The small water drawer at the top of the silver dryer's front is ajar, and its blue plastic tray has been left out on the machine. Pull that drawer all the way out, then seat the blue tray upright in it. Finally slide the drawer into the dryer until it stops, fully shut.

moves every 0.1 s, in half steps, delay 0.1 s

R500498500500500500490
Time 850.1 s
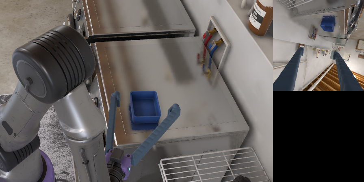C546 R527727451531507595406513530190e468616371

R488506513498492501500
R472518534494478500484
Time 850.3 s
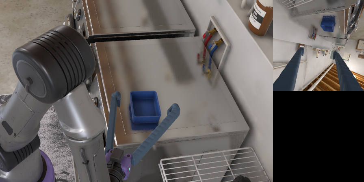C546 R526728452529508595405513528180e469616371

R463524546488468499500
R463526546486464498492
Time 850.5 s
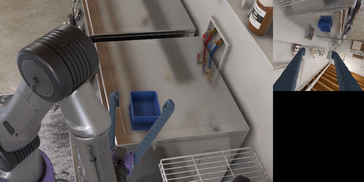C546 R524730456521510597403514520170e470616372

R462524544485464496500
R467524541485466496493
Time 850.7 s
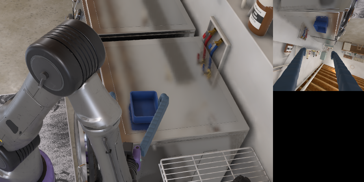C546 R519733461508516598401515505162e473616376

R467520539485466494500
R466518537484466492493
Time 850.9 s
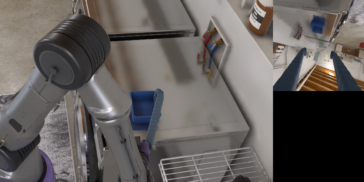C546 R515736466492523597402518487155e476616384

R469520533484468492500
R468518535486468492493
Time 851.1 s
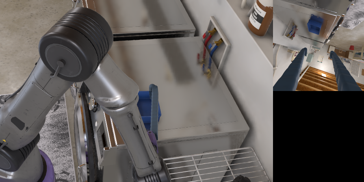C546 R511738470480529593405519474148e477616389

R471518534486468490500
R473518532484468490493
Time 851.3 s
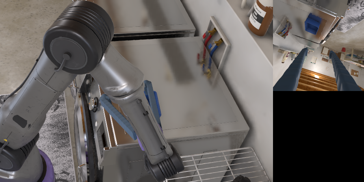C546 R508741473469535588410520461141e478615395

R471518532484470490500
R471518532484470490493
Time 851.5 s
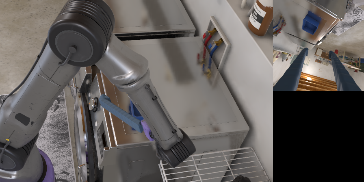C546 R506742476462541583415521451134e478615398

R472518530486468490500
R471516532487468488494
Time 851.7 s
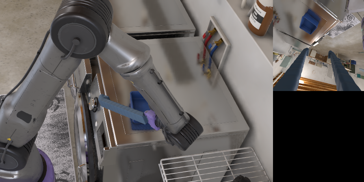C546 R502745480452549573425520437127e478615407

R473516532487468488500
R472516530487470488493
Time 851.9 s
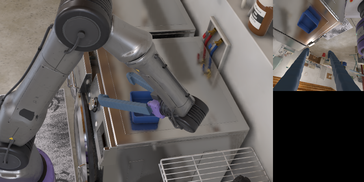C546 R500747483447553566432520430121e478614410

R472518530487470488500
R472518530487470488493
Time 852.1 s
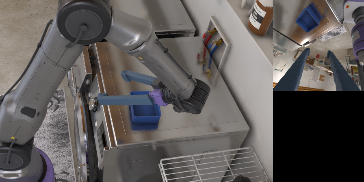C546 R496749487441560553445518419114e477614418

R472518530487468486500
R472518530487468486493
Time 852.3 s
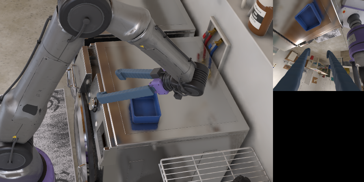C546 R494751489438565545453516413107e477614422

R472516530487470486500
R473516530487470486493
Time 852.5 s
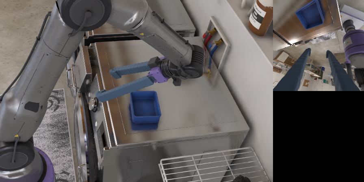C546 R491753493437570533465513407100e475614428

R473518530487470486500
R473518532488470484493
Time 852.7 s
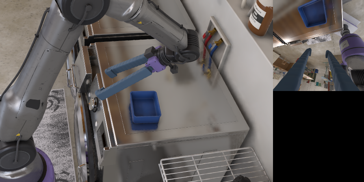C546 R488755496437575521478509403093e473614434

R471518532489470485500
R470516529489468485493
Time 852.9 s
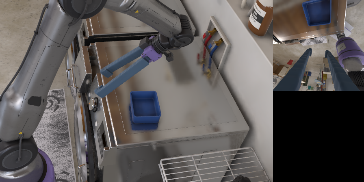C546 R485758500440580510490505401086e471615440

R473518530489468485500
R473518532489470485492
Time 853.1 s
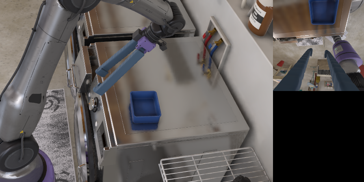C546 R482760503444583498503500400079e468615446

R471518532490470483500
R471518532492470483493
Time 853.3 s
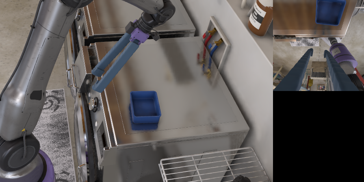C546 R479762506450586488514495401071e465616453

R468518535492470481500
R471518534492470481492
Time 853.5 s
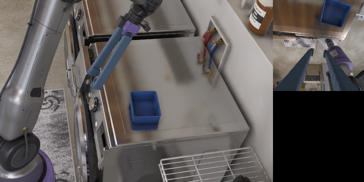C546 R475765511461589477528488405064e458617461

R471518534492470481500
R472520534492470481492
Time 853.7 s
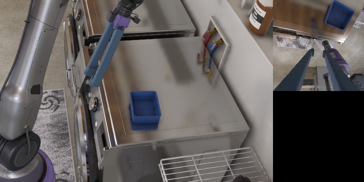C546 R473767514468590471536484408056e456617464

R470520536492470481500
R468520535492470481492
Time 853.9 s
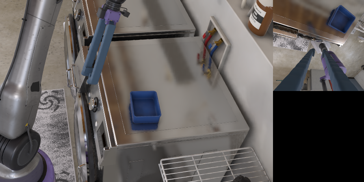C546 R470769518478591465545477414048e451618470

R470520536495468480500
R470522538497468481493
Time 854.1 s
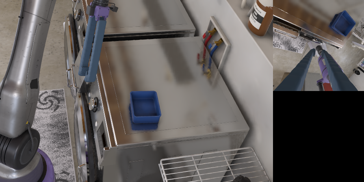C546 R467771522490591460553471420040e445620476

R468522537497470481500
R470522538495470480500
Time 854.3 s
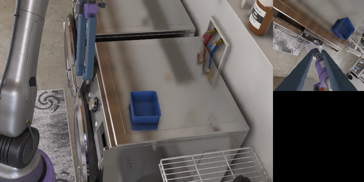C546 R464774526502590457560465428033e439621481

R471522540495470480500
R469524539497470481500
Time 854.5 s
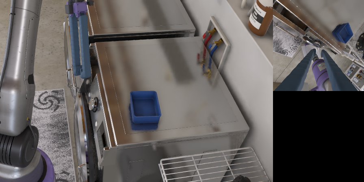C546 R460777530514589456565458436033e432623486

R469522539499468481500
R467524539499468479500
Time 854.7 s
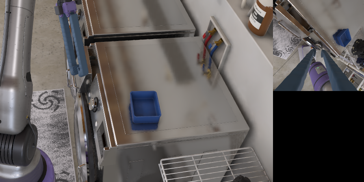C546 R457780535526586456568452445033e425626491

R466524543499468479500
R466526545499468479500
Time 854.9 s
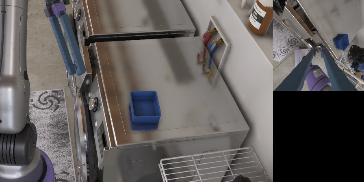C546 R454783540538583460570446454033e418628494

R468526545499468481500
R466530545499468479500
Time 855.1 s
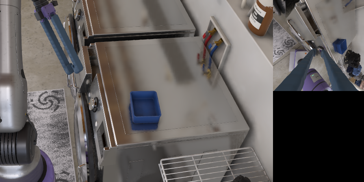C546 R450785545549580464571440463033e410631498

R465530547501468480500
R463532548501466482500
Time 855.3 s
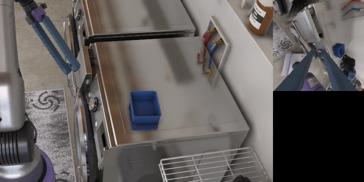C546 R445790551561574472569432474033e398638504

R462532550503466482500
R461538554503466482500
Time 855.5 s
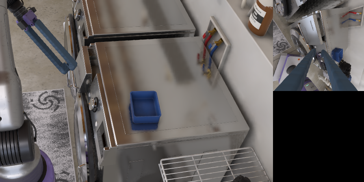C546 R442793555567570477568429480033e394640505

R461540556503466482500
R460544558503466482500
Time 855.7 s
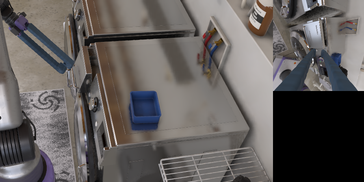C546 R437798563576564489563423490033e381647509

R460548560504466485500
R462552560504466486500
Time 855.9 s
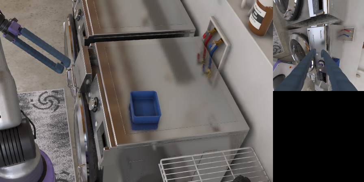C546 R434802568580560496560420495033e377651511

R469554554503470488500
R475554547503474490500
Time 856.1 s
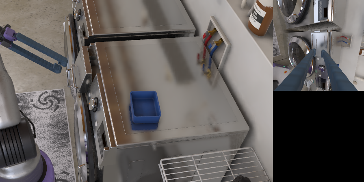C546 R429810575583555508554416503033e367661515

R488554536500478492500
R500552523498484493500
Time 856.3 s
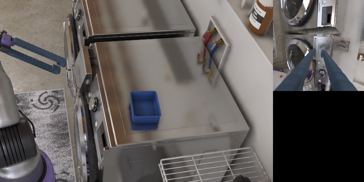C546 R427815579584552513552415506033e364664516

R506538510499490496500
R503514503500494500500
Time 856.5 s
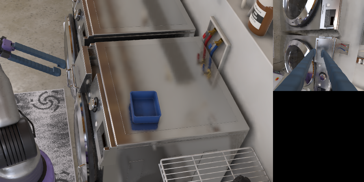C546 R428821581585549517548413510033e361672520

hold
R501496498
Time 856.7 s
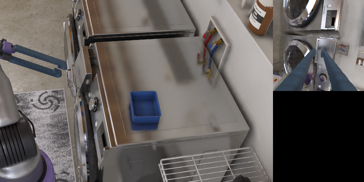C546 R428821581585550518549413510033e361671520

hold
hold
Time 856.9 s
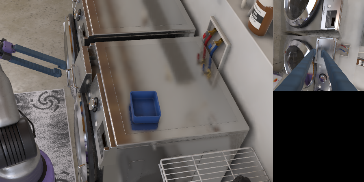C546 R428821581585550518549413510033e361671519

R499496498
R499494498
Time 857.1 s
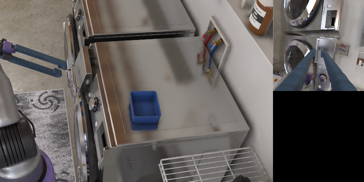C546 R428821581585550518549414510033e361671519

hold
R501496498
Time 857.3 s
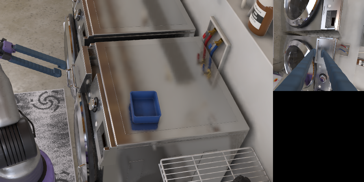C546 R428821581585550518549414510033e361671519

hold
hold
R516510500
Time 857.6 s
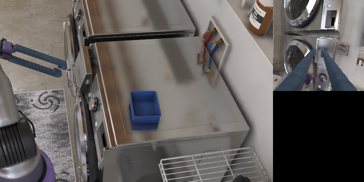C546 R428821581585550518549414510033e361670519

R532526502
R540532506
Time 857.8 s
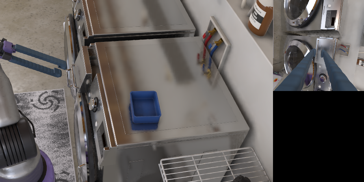C546 R429822581585550518549414510033e362671520

R536528505
R532524502
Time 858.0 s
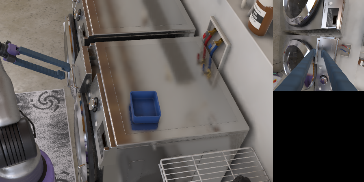C546 R435827582585550517549413510033e365675524

R528524503
R524520504
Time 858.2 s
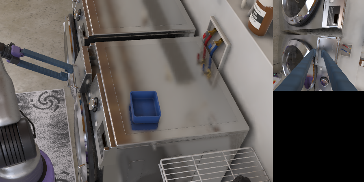C546 R437829582585550517549413510033e366676525

R520514503
R512506501
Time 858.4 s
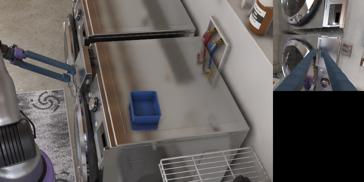C546 R440831583585550517549414510033e367678527

hold
hold
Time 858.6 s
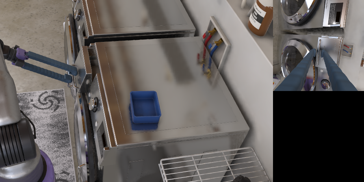C546 R442833583585550518549414510033e368679527

R499496498500500500467
hold
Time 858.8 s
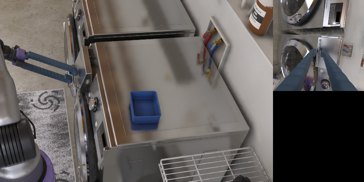C546 R442833583585550518549414510033e368678527

R500498500
hold
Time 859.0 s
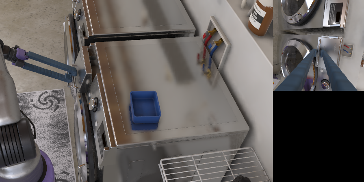C546 R442833583585550518549414510012e368678527

R496498499
R481498495
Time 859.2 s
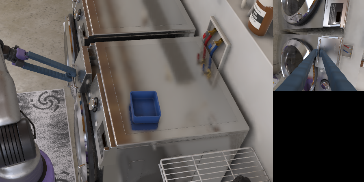C546 R442832583585550518549414511008e368678527

R461498492
R443498489
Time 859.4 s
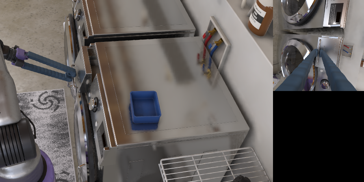C546 R439832582585550518549414511008e366679526

R435498487
R425498485
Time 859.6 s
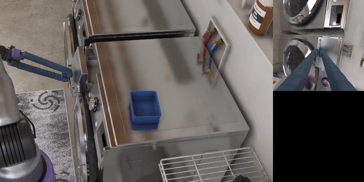C546 R435832581585550517549414511008e364679525

R419498485
R421498486
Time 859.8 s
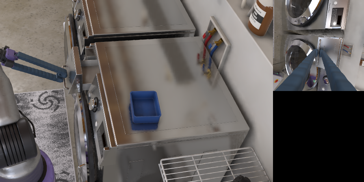C546 R428832580585550517549413511008e358680523

R427498487
R435498489
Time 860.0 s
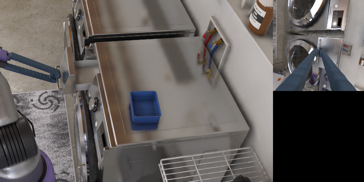C546 R420832578585550517549413511008e353681521

R440498491
R446498492
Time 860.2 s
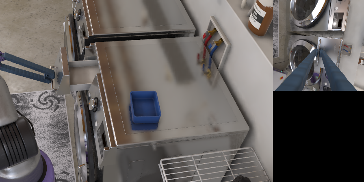C546 R412832576585550517549413511008e347682518

R452498494
R460498496
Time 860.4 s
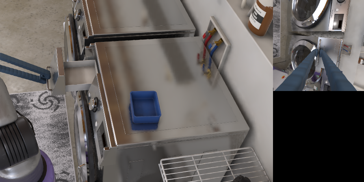C546 R406832575585550517549413511008e344683517

R468498498
R479498501
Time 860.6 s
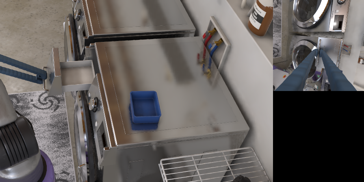C546 R403832574585550517549413511009e342684516

hold
hold
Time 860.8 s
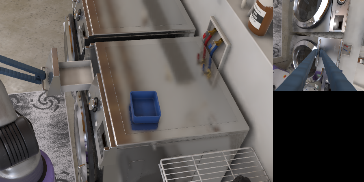C546 R403832574585550517548413511008e342684516

R485498500502498501523
hold
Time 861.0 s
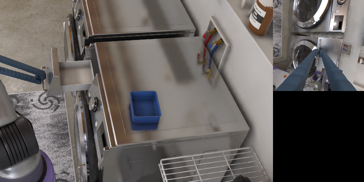C546 R403832574585550517548413511009e342684515

R492498500502500501500
hold
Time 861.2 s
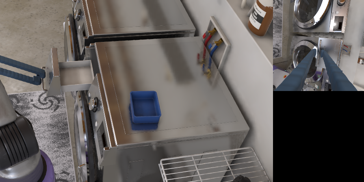C546 R401832574585549518548413511032e341684515

R490488497
R465466491
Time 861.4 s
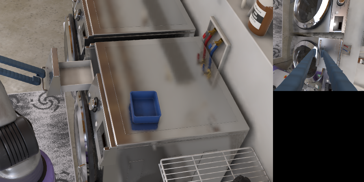C546 R401833574585550518549413510032e341684515

R461440484497500505500
R478418480489502512500
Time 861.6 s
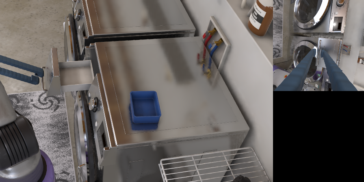C546 R396828573585550518549413511032e340678511

R504406478485506519500
R523404477482508522500
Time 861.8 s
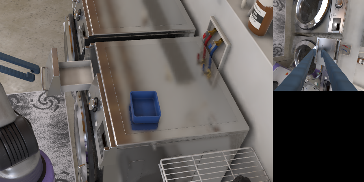C546 R395819571582555515553417514032e346666507

R531408477481508524500
R537408477481508524500
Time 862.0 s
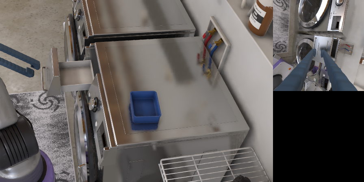C546 R397812569578561511559421517032e351660505

R540410475481508526500
R551416470482508528500
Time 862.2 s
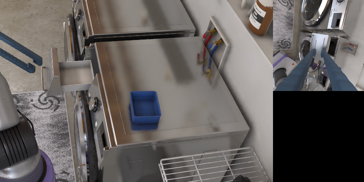C546 R402800566571571504568430522032e368642498

R563424463482508530500
R574436461483506533500
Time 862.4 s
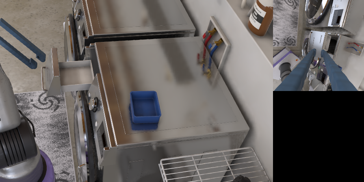C546 R408791563562578498576440524032e380633492

R579448461483506533504
R583462458486506531500
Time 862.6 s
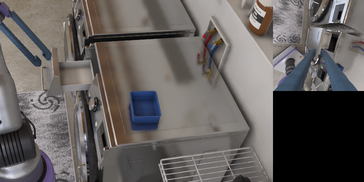C546 R414786560554584493582449526032e387629489

R580474461489506528500
R576482462491506527500
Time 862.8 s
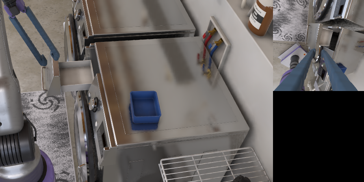C546 R423782556543590488588461526036e399623484

R576488464493506527500
R577492464495506528504
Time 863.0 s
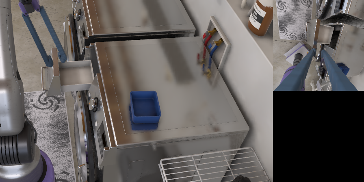C546 R433780551530594483593475525036e413619479

R575494466498504524500
R571494467500504523500
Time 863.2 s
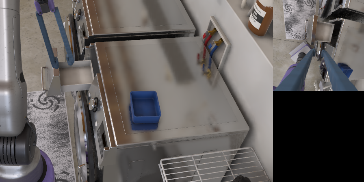C546 R440780548521596481596483524040e417618477

R569494466503504521500
R571496467507506522500
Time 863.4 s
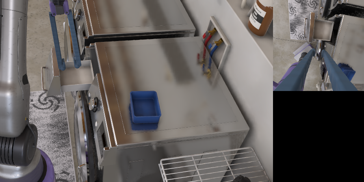C546 R449779544509598482597495522040e429616473

R570496469509506521505
R571494467510504519500
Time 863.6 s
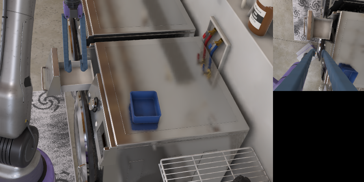C546 R457779541499599484598504519044e436615468

R571494467512504516500
R573496467515506514500
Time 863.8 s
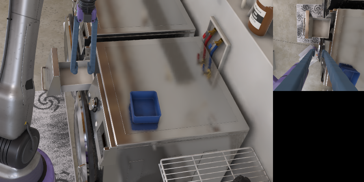C546 R463779538493599487598510519045e439614466

R573494465517506513500
R575494466517506513500
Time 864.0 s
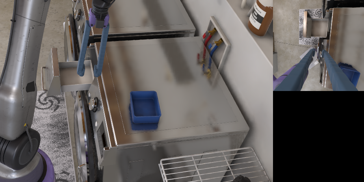C546 R473779534484599495597517517045e447613459

R577494466518506511504
R579496465519506507500
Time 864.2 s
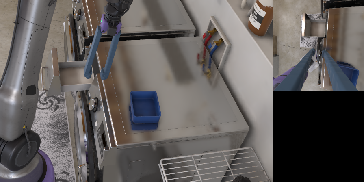C546 R479778531479598501597520516045e450613457

R582496463522506504503
R585494460523508500500
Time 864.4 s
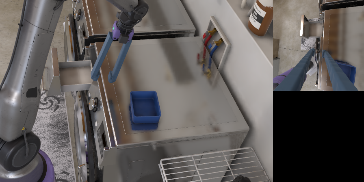C546 R487778528475596509596523515049e455612452

R589494461523508498500
R593494460524508496500
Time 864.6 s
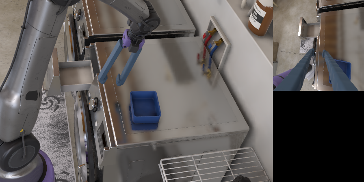C546 R497778524474595519596524515051e459612447

R598496457522508493504
R598496455521508489500
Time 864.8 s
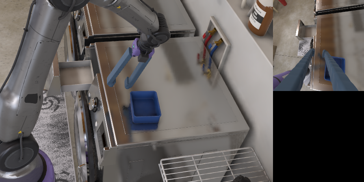C546 R509778519475592531597522514055e466612439

R596494457520508487500
R591494460516506486500
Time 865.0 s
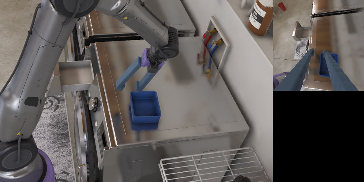C546 R518777515478590538597519513055e468612436

R586496463514506485503
R579496467512506485500
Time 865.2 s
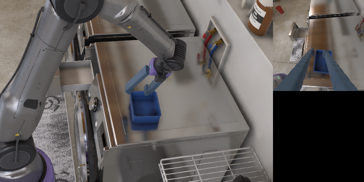C546 R530777510483587546598513512058e472613430

R570494469510506484500
R565494472508506486500
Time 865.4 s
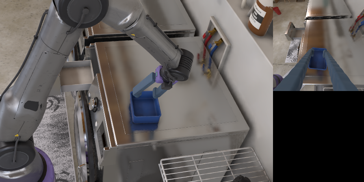C546 R536777507487586550599509511058e474614429

R556496475505504489500
R535496484502502492500
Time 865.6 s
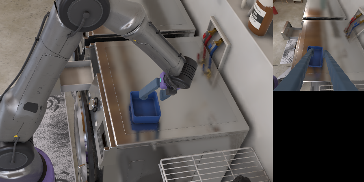C546 R543776504492584554599504509058e475614426

R514498493
R500498500
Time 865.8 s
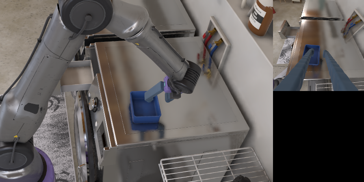C546 R548776502494583555600501509058e477614425

hold
hold
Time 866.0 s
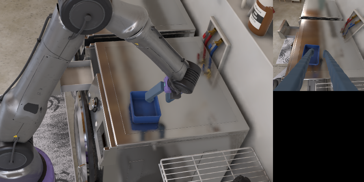C546 R548776502495584555600501509058e476614425

hold
R498496499
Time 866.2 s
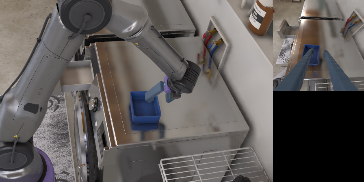C546 R548776502495584554600500509058e476614425

hold
R496498501
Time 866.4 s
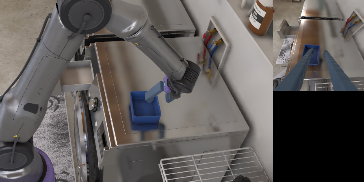C546 R548776502495584554600500508058e476614425

R498498499
hold
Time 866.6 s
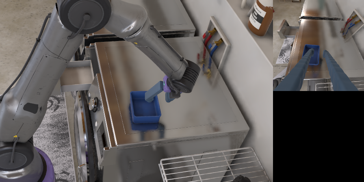C546 R548776502495584554600500508058e476614425

hold
R498518508500500500496
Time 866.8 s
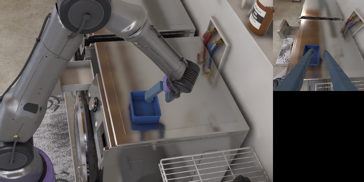C546 R548776502495584554600500508058e476614425

R498538516500498500489
R501546519
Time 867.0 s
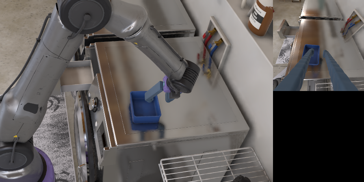C546 R548778503495584554600500509058e477615425

R502542517500498500496
R496538514501496498500
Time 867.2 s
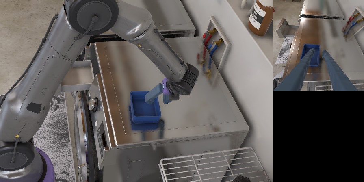C546 R548783505494584554600501510047e481617427

R498534514501498498497
R499530512
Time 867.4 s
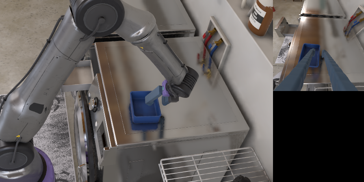C546 R548788507494584554599500511043e484619429

R499524510500498500500
R499512504
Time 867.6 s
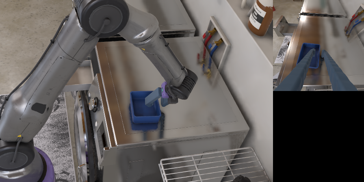C546 R548791509494584554599500511040e487620431

R500502500
R499496498
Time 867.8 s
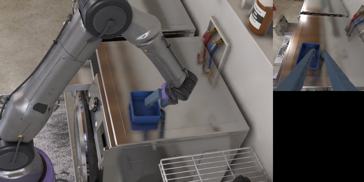C546 R548794509493584554599501512040e488622432

R499496498501502498460
hold
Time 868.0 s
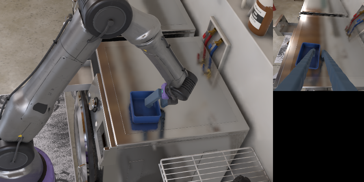C546 R547793509493584554599500512040e488621432

hold
hold
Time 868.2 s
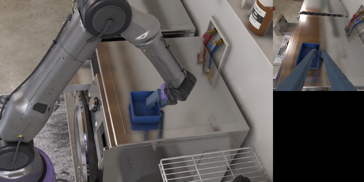C546 R547793509494584554599500512014e488621431

hold
hold
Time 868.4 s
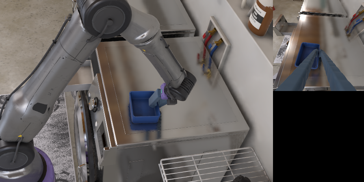C546 R547793509494584554599500512001e488621431

R501494498
R501474498
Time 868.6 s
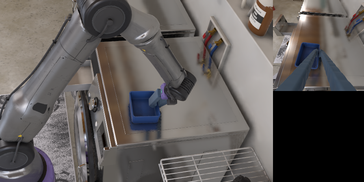C546 R547793509494584554599500512001e488621431

R498450499
R498436499
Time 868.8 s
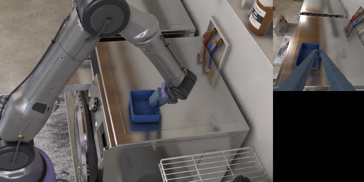C546 R548790509494584554599500512001e486620431

R498440499
R498462499
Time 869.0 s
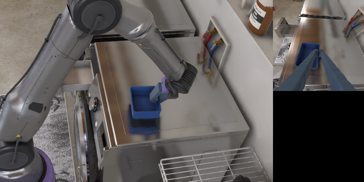C546 R547783509494584554599499511001e482618430

R501484498
hold
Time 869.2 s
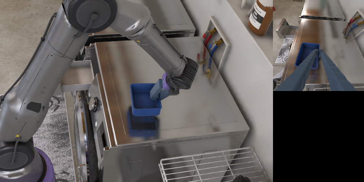C546 R548780509494584554599500511001e479616429

hold
hold
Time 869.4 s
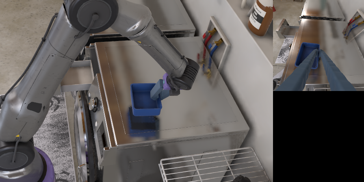C546 R548780509494584554599500512001e479616429

hold
hold
hold
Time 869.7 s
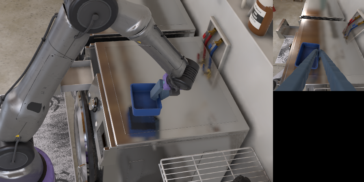C546 R548780509494584554599500512001e479616429

hold
R471498517496510501500
R442498539492520500500
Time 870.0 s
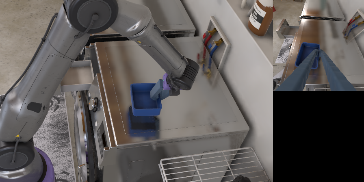C546 R546781510495584554600501509001e477615429

R425494551488528499500
R425492549485530500500
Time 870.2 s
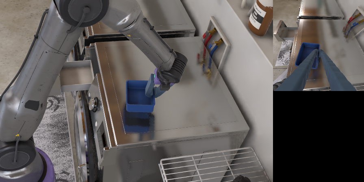C546 R540781515499586551600500502001e473614431

R433494542489528503500
R442496541491524504500
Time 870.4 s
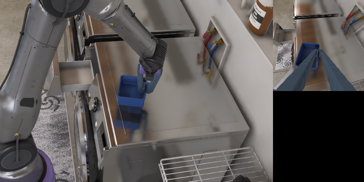C546 R532780520506589546599499490001e462610433

R448498534493524504500
R451496531494522507500
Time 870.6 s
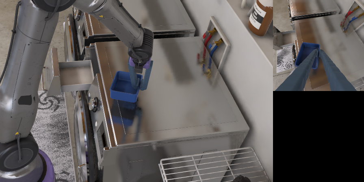C546 R526780524510590542598498480001e455608435

R454496527497522505500
R459496524497522505500
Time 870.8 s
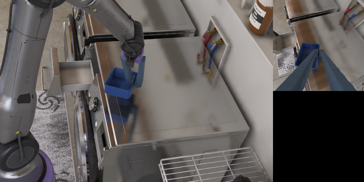C546 R521780527512592538596499472001e450607436

R458496526497520503500
R458496526497520503500
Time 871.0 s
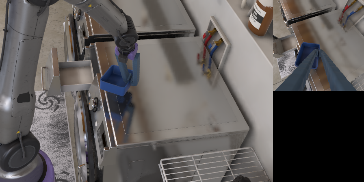C546 R517780530514592536593499464001e447607437

R460496527498520506500
R460496527498520506500
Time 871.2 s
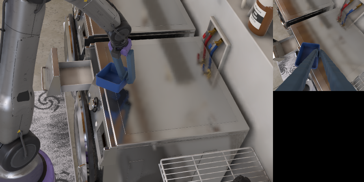C546 R511780534517593533590499456001e443606440

R460496527499520504500
R458496526501522502500
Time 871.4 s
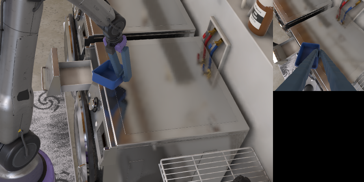C546 R508780536518593531587499451001e442606440

R459496524501522502500
R458496526501522502500
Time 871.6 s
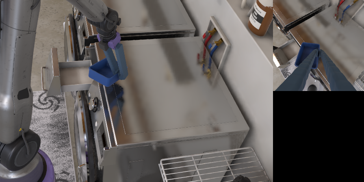C546 R503780539522593529581499442001e438606442

R458496528501522502500
R456496528504522501500
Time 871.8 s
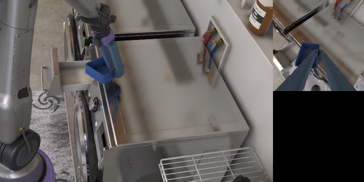C546 R500780542523593528578499437001e437606443

R456496528504522501500
R456498528504522501500
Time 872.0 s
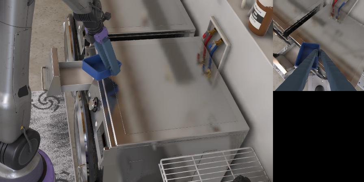C546 R494779546527593526570500429001e434606446

R456500528504522499500
R455498530505522497500
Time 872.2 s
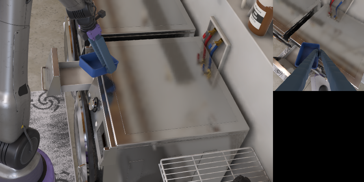C546 R489780549530592525564499423001e431607449

R451496531507524498500
R448496534507526498500
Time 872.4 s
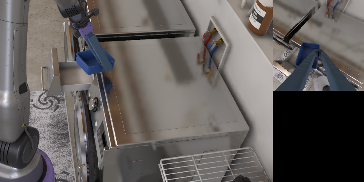C546 R484779552534591523557500418001e428608452

R442498539505526495500
R437500542506528493500
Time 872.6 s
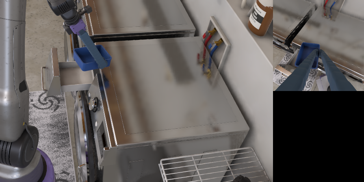C546 R480779555537590522550500414001e427608454

R433506544506530491500
R427518549507530489500
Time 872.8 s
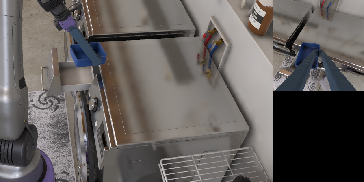C546 R473780560543588519540500408001e423610460

R427534549504528491500
R435554545504520493500
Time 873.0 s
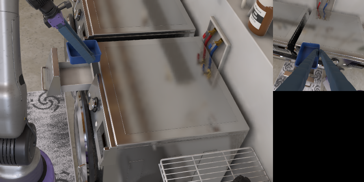C546 R463784566551585514527499404001e414617475

R450568534505510497500
R465574522504502501500
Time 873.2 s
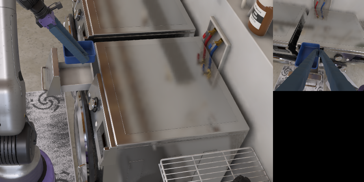C546 R457791571554584511522499402001e409623485

R479574511
R490572506
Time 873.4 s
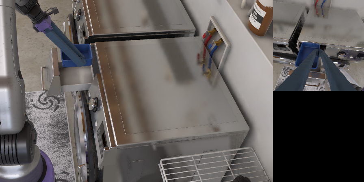C546 R455798572554584512522500402001e408625489

R496566501
R498558499
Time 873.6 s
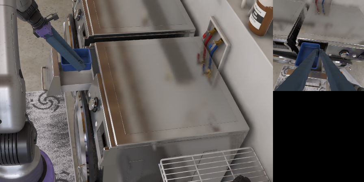C546 R454807572553584512522500402001e407630497

R501544498
R501524498
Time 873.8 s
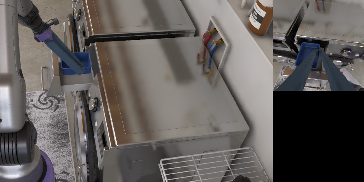C546 R454813573553584512522500403001e406633500

hold
hold
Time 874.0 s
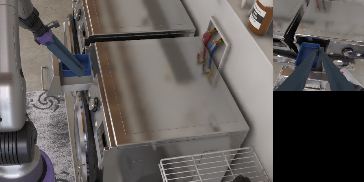C546 R454814572552584513523501403001e406634501

hold
R498516499
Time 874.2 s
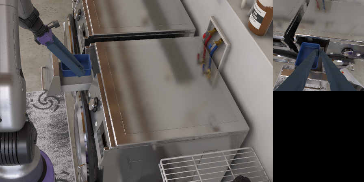C546 R454814572552584513523501403001e407634500

R498534499
R498542501501498498500
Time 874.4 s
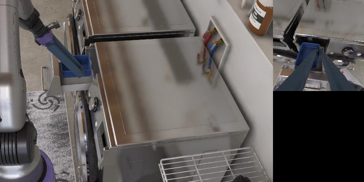C546 R454818572552584512522500403001e406636503

R498536499
R498530499
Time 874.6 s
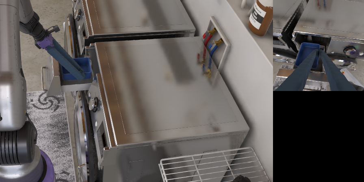C546 R454822572553584513523500403001e405639506

R500528500
R501524498
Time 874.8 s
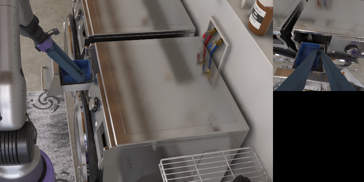C546 R454825573553584513523500403001e405640508

R498518499500498500514
R498508499
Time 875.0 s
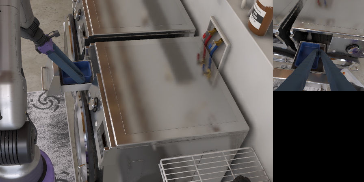C546 R454828573553584513523500403001e405642510

hold
hold
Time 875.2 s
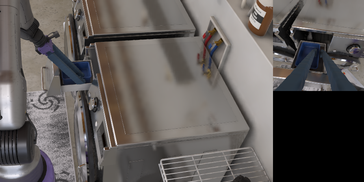C546 R454829573553584513524500403020e405643511

hold
hold
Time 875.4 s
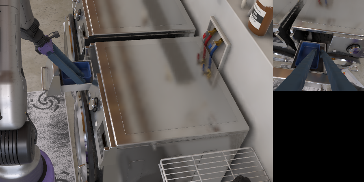C546 R454829573553584513524500403020e405643511

R499464496
R499430496
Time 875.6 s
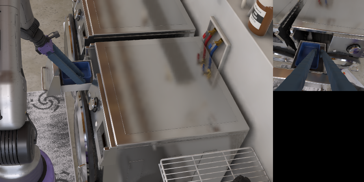C546 R454827573553584513524500403020e405641509

R498400493501500498500
R497392497
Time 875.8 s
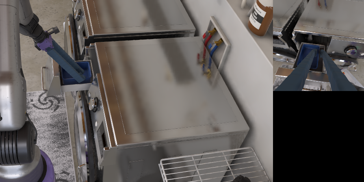C546 R454819572553584514524501403020e405638506

R488390499500502494500
R476394496501502490495
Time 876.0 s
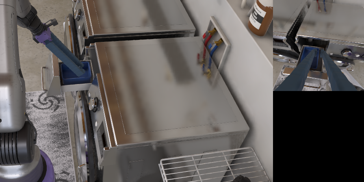C546 R453808572553583514524501403020e406632498

R444414494501502488500
R418444491502502486494
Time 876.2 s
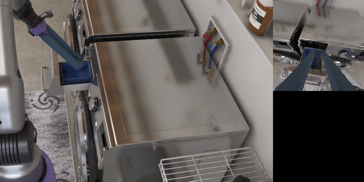C546 R450797572556581515524501403015e404627491

R399472492502502486500
R391488490502502486497
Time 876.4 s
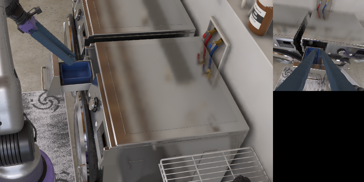C546 R437792571561578516524501403010e393626488

R389496490502502486500
R389502492501502488495
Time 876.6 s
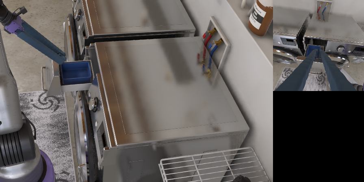C546 R428791570564575516523501403005e389628488

R394514495501502490500
R403528498501502490500
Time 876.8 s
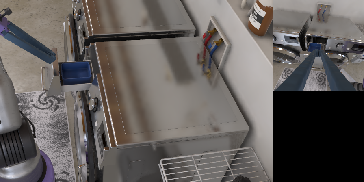C546 R414792569569571516523500403000e374634491

R428550508503502490500
R453570515502502492500
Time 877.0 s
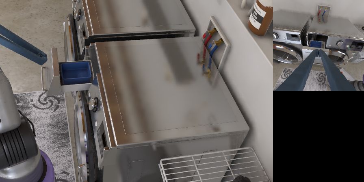C546 R405797570572568516522500402000e365641495

R480576520502500494500
R497572520501498496500
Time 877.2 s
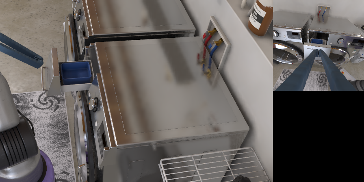C546 R402806572574565515521499402000e359650501

R518550517502498499500
R539530516
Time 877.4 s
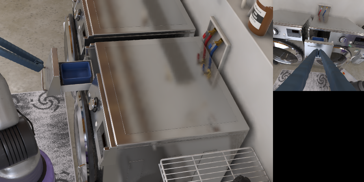C546 R403812573575564516521499402000e358653503

R546512514
R545502510
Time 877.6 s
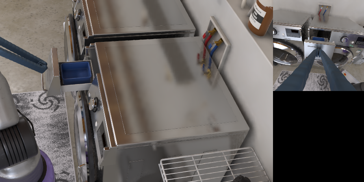C546 R409814575575564516521500402000e360656507

R551496509
R565496513500500500500
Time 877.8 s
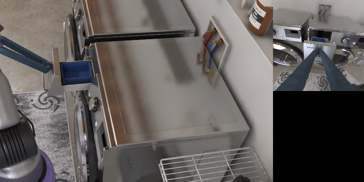C546 R412814576575564517522500402000e362655507

R581498515
R589498517
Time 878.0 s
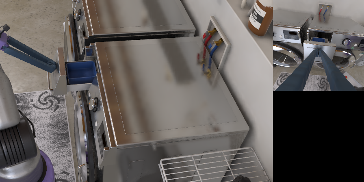C546 R420814578575565517522500402000e366654509

R594498518
R598498519
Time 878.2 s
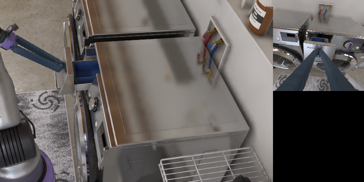C546 R429814580574565517522500402000e372653511

R592498518
R585498516
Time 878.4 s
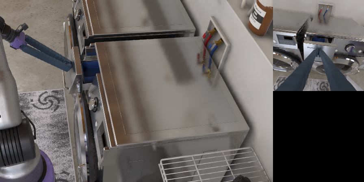C546 R439814582574565517522500402000e379652513

R573498513
R565498511
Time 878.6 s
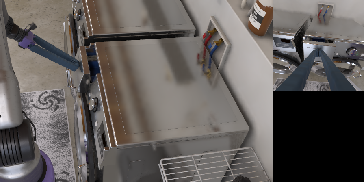C546 R448814584574565517522500402000e385652514

R557496511
R547496508
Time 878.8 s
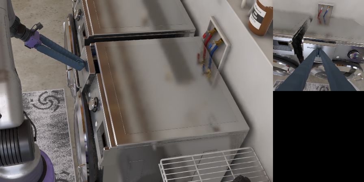C546 R456814586574565516522500402000e391651516

R537496508
R528498505
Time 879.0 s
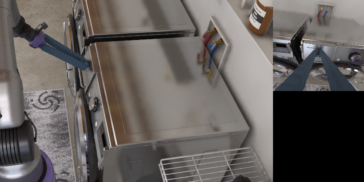C546 R459814586574565516522500402000e393651516

R516498502
hold
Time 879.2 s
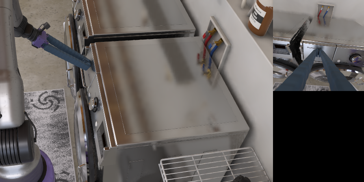C546 R461814587574565516522500402000e394651517

hold
R485484496501500498510
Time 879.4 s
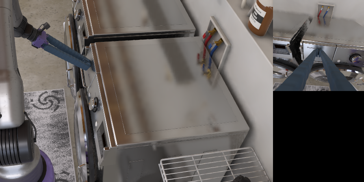C546 R461814587574565516522500402000e394651517

R457470491501500498532
R436462485
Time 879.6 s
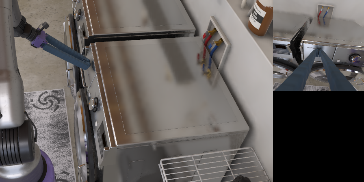C546 R459813586575564517522500402006e394651516

R430460484500502500540
R436464485
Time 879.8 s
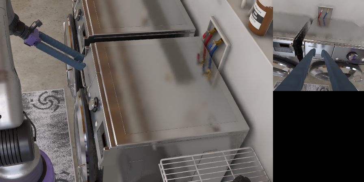C546 R452809585575564517522500402043e390649513

R438466486499500502516
R444466485
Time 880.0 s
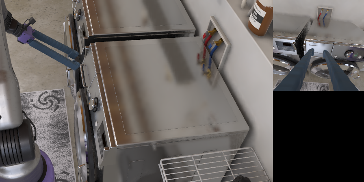C546 R443804583575564517522501402070e384645508

R452470487
R469484494498502499500
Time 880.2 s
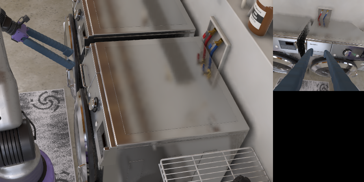C546 R439802582574564518522501403070e383644507

hold
hold
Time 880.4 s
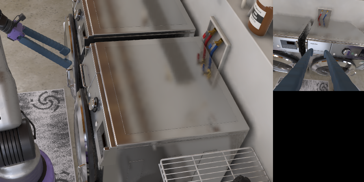C546 R436800581575564517522500402070e381644505

hold
hold
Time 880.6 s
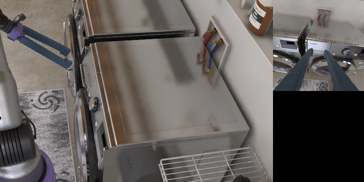C546 R437801581575564516521500402070e381644506

hold
hold
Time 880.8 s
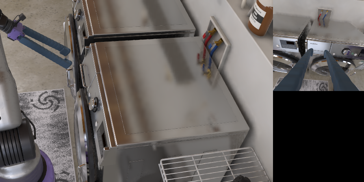C546 R437801581575564516521500402070e381644506

hold
hold
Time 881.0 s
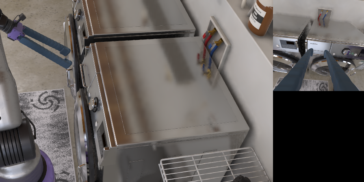C546 R437801581575564516521500402070e381644506

hold
hold
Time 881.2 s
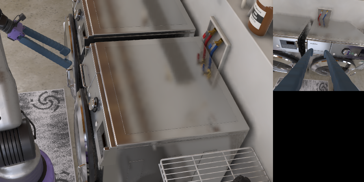C546 R437801581575564516521500402070e381644506

hold
hold
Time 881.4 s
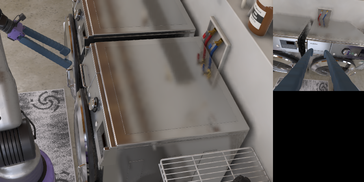C546 R437801581575564516521500402070e381644506

done
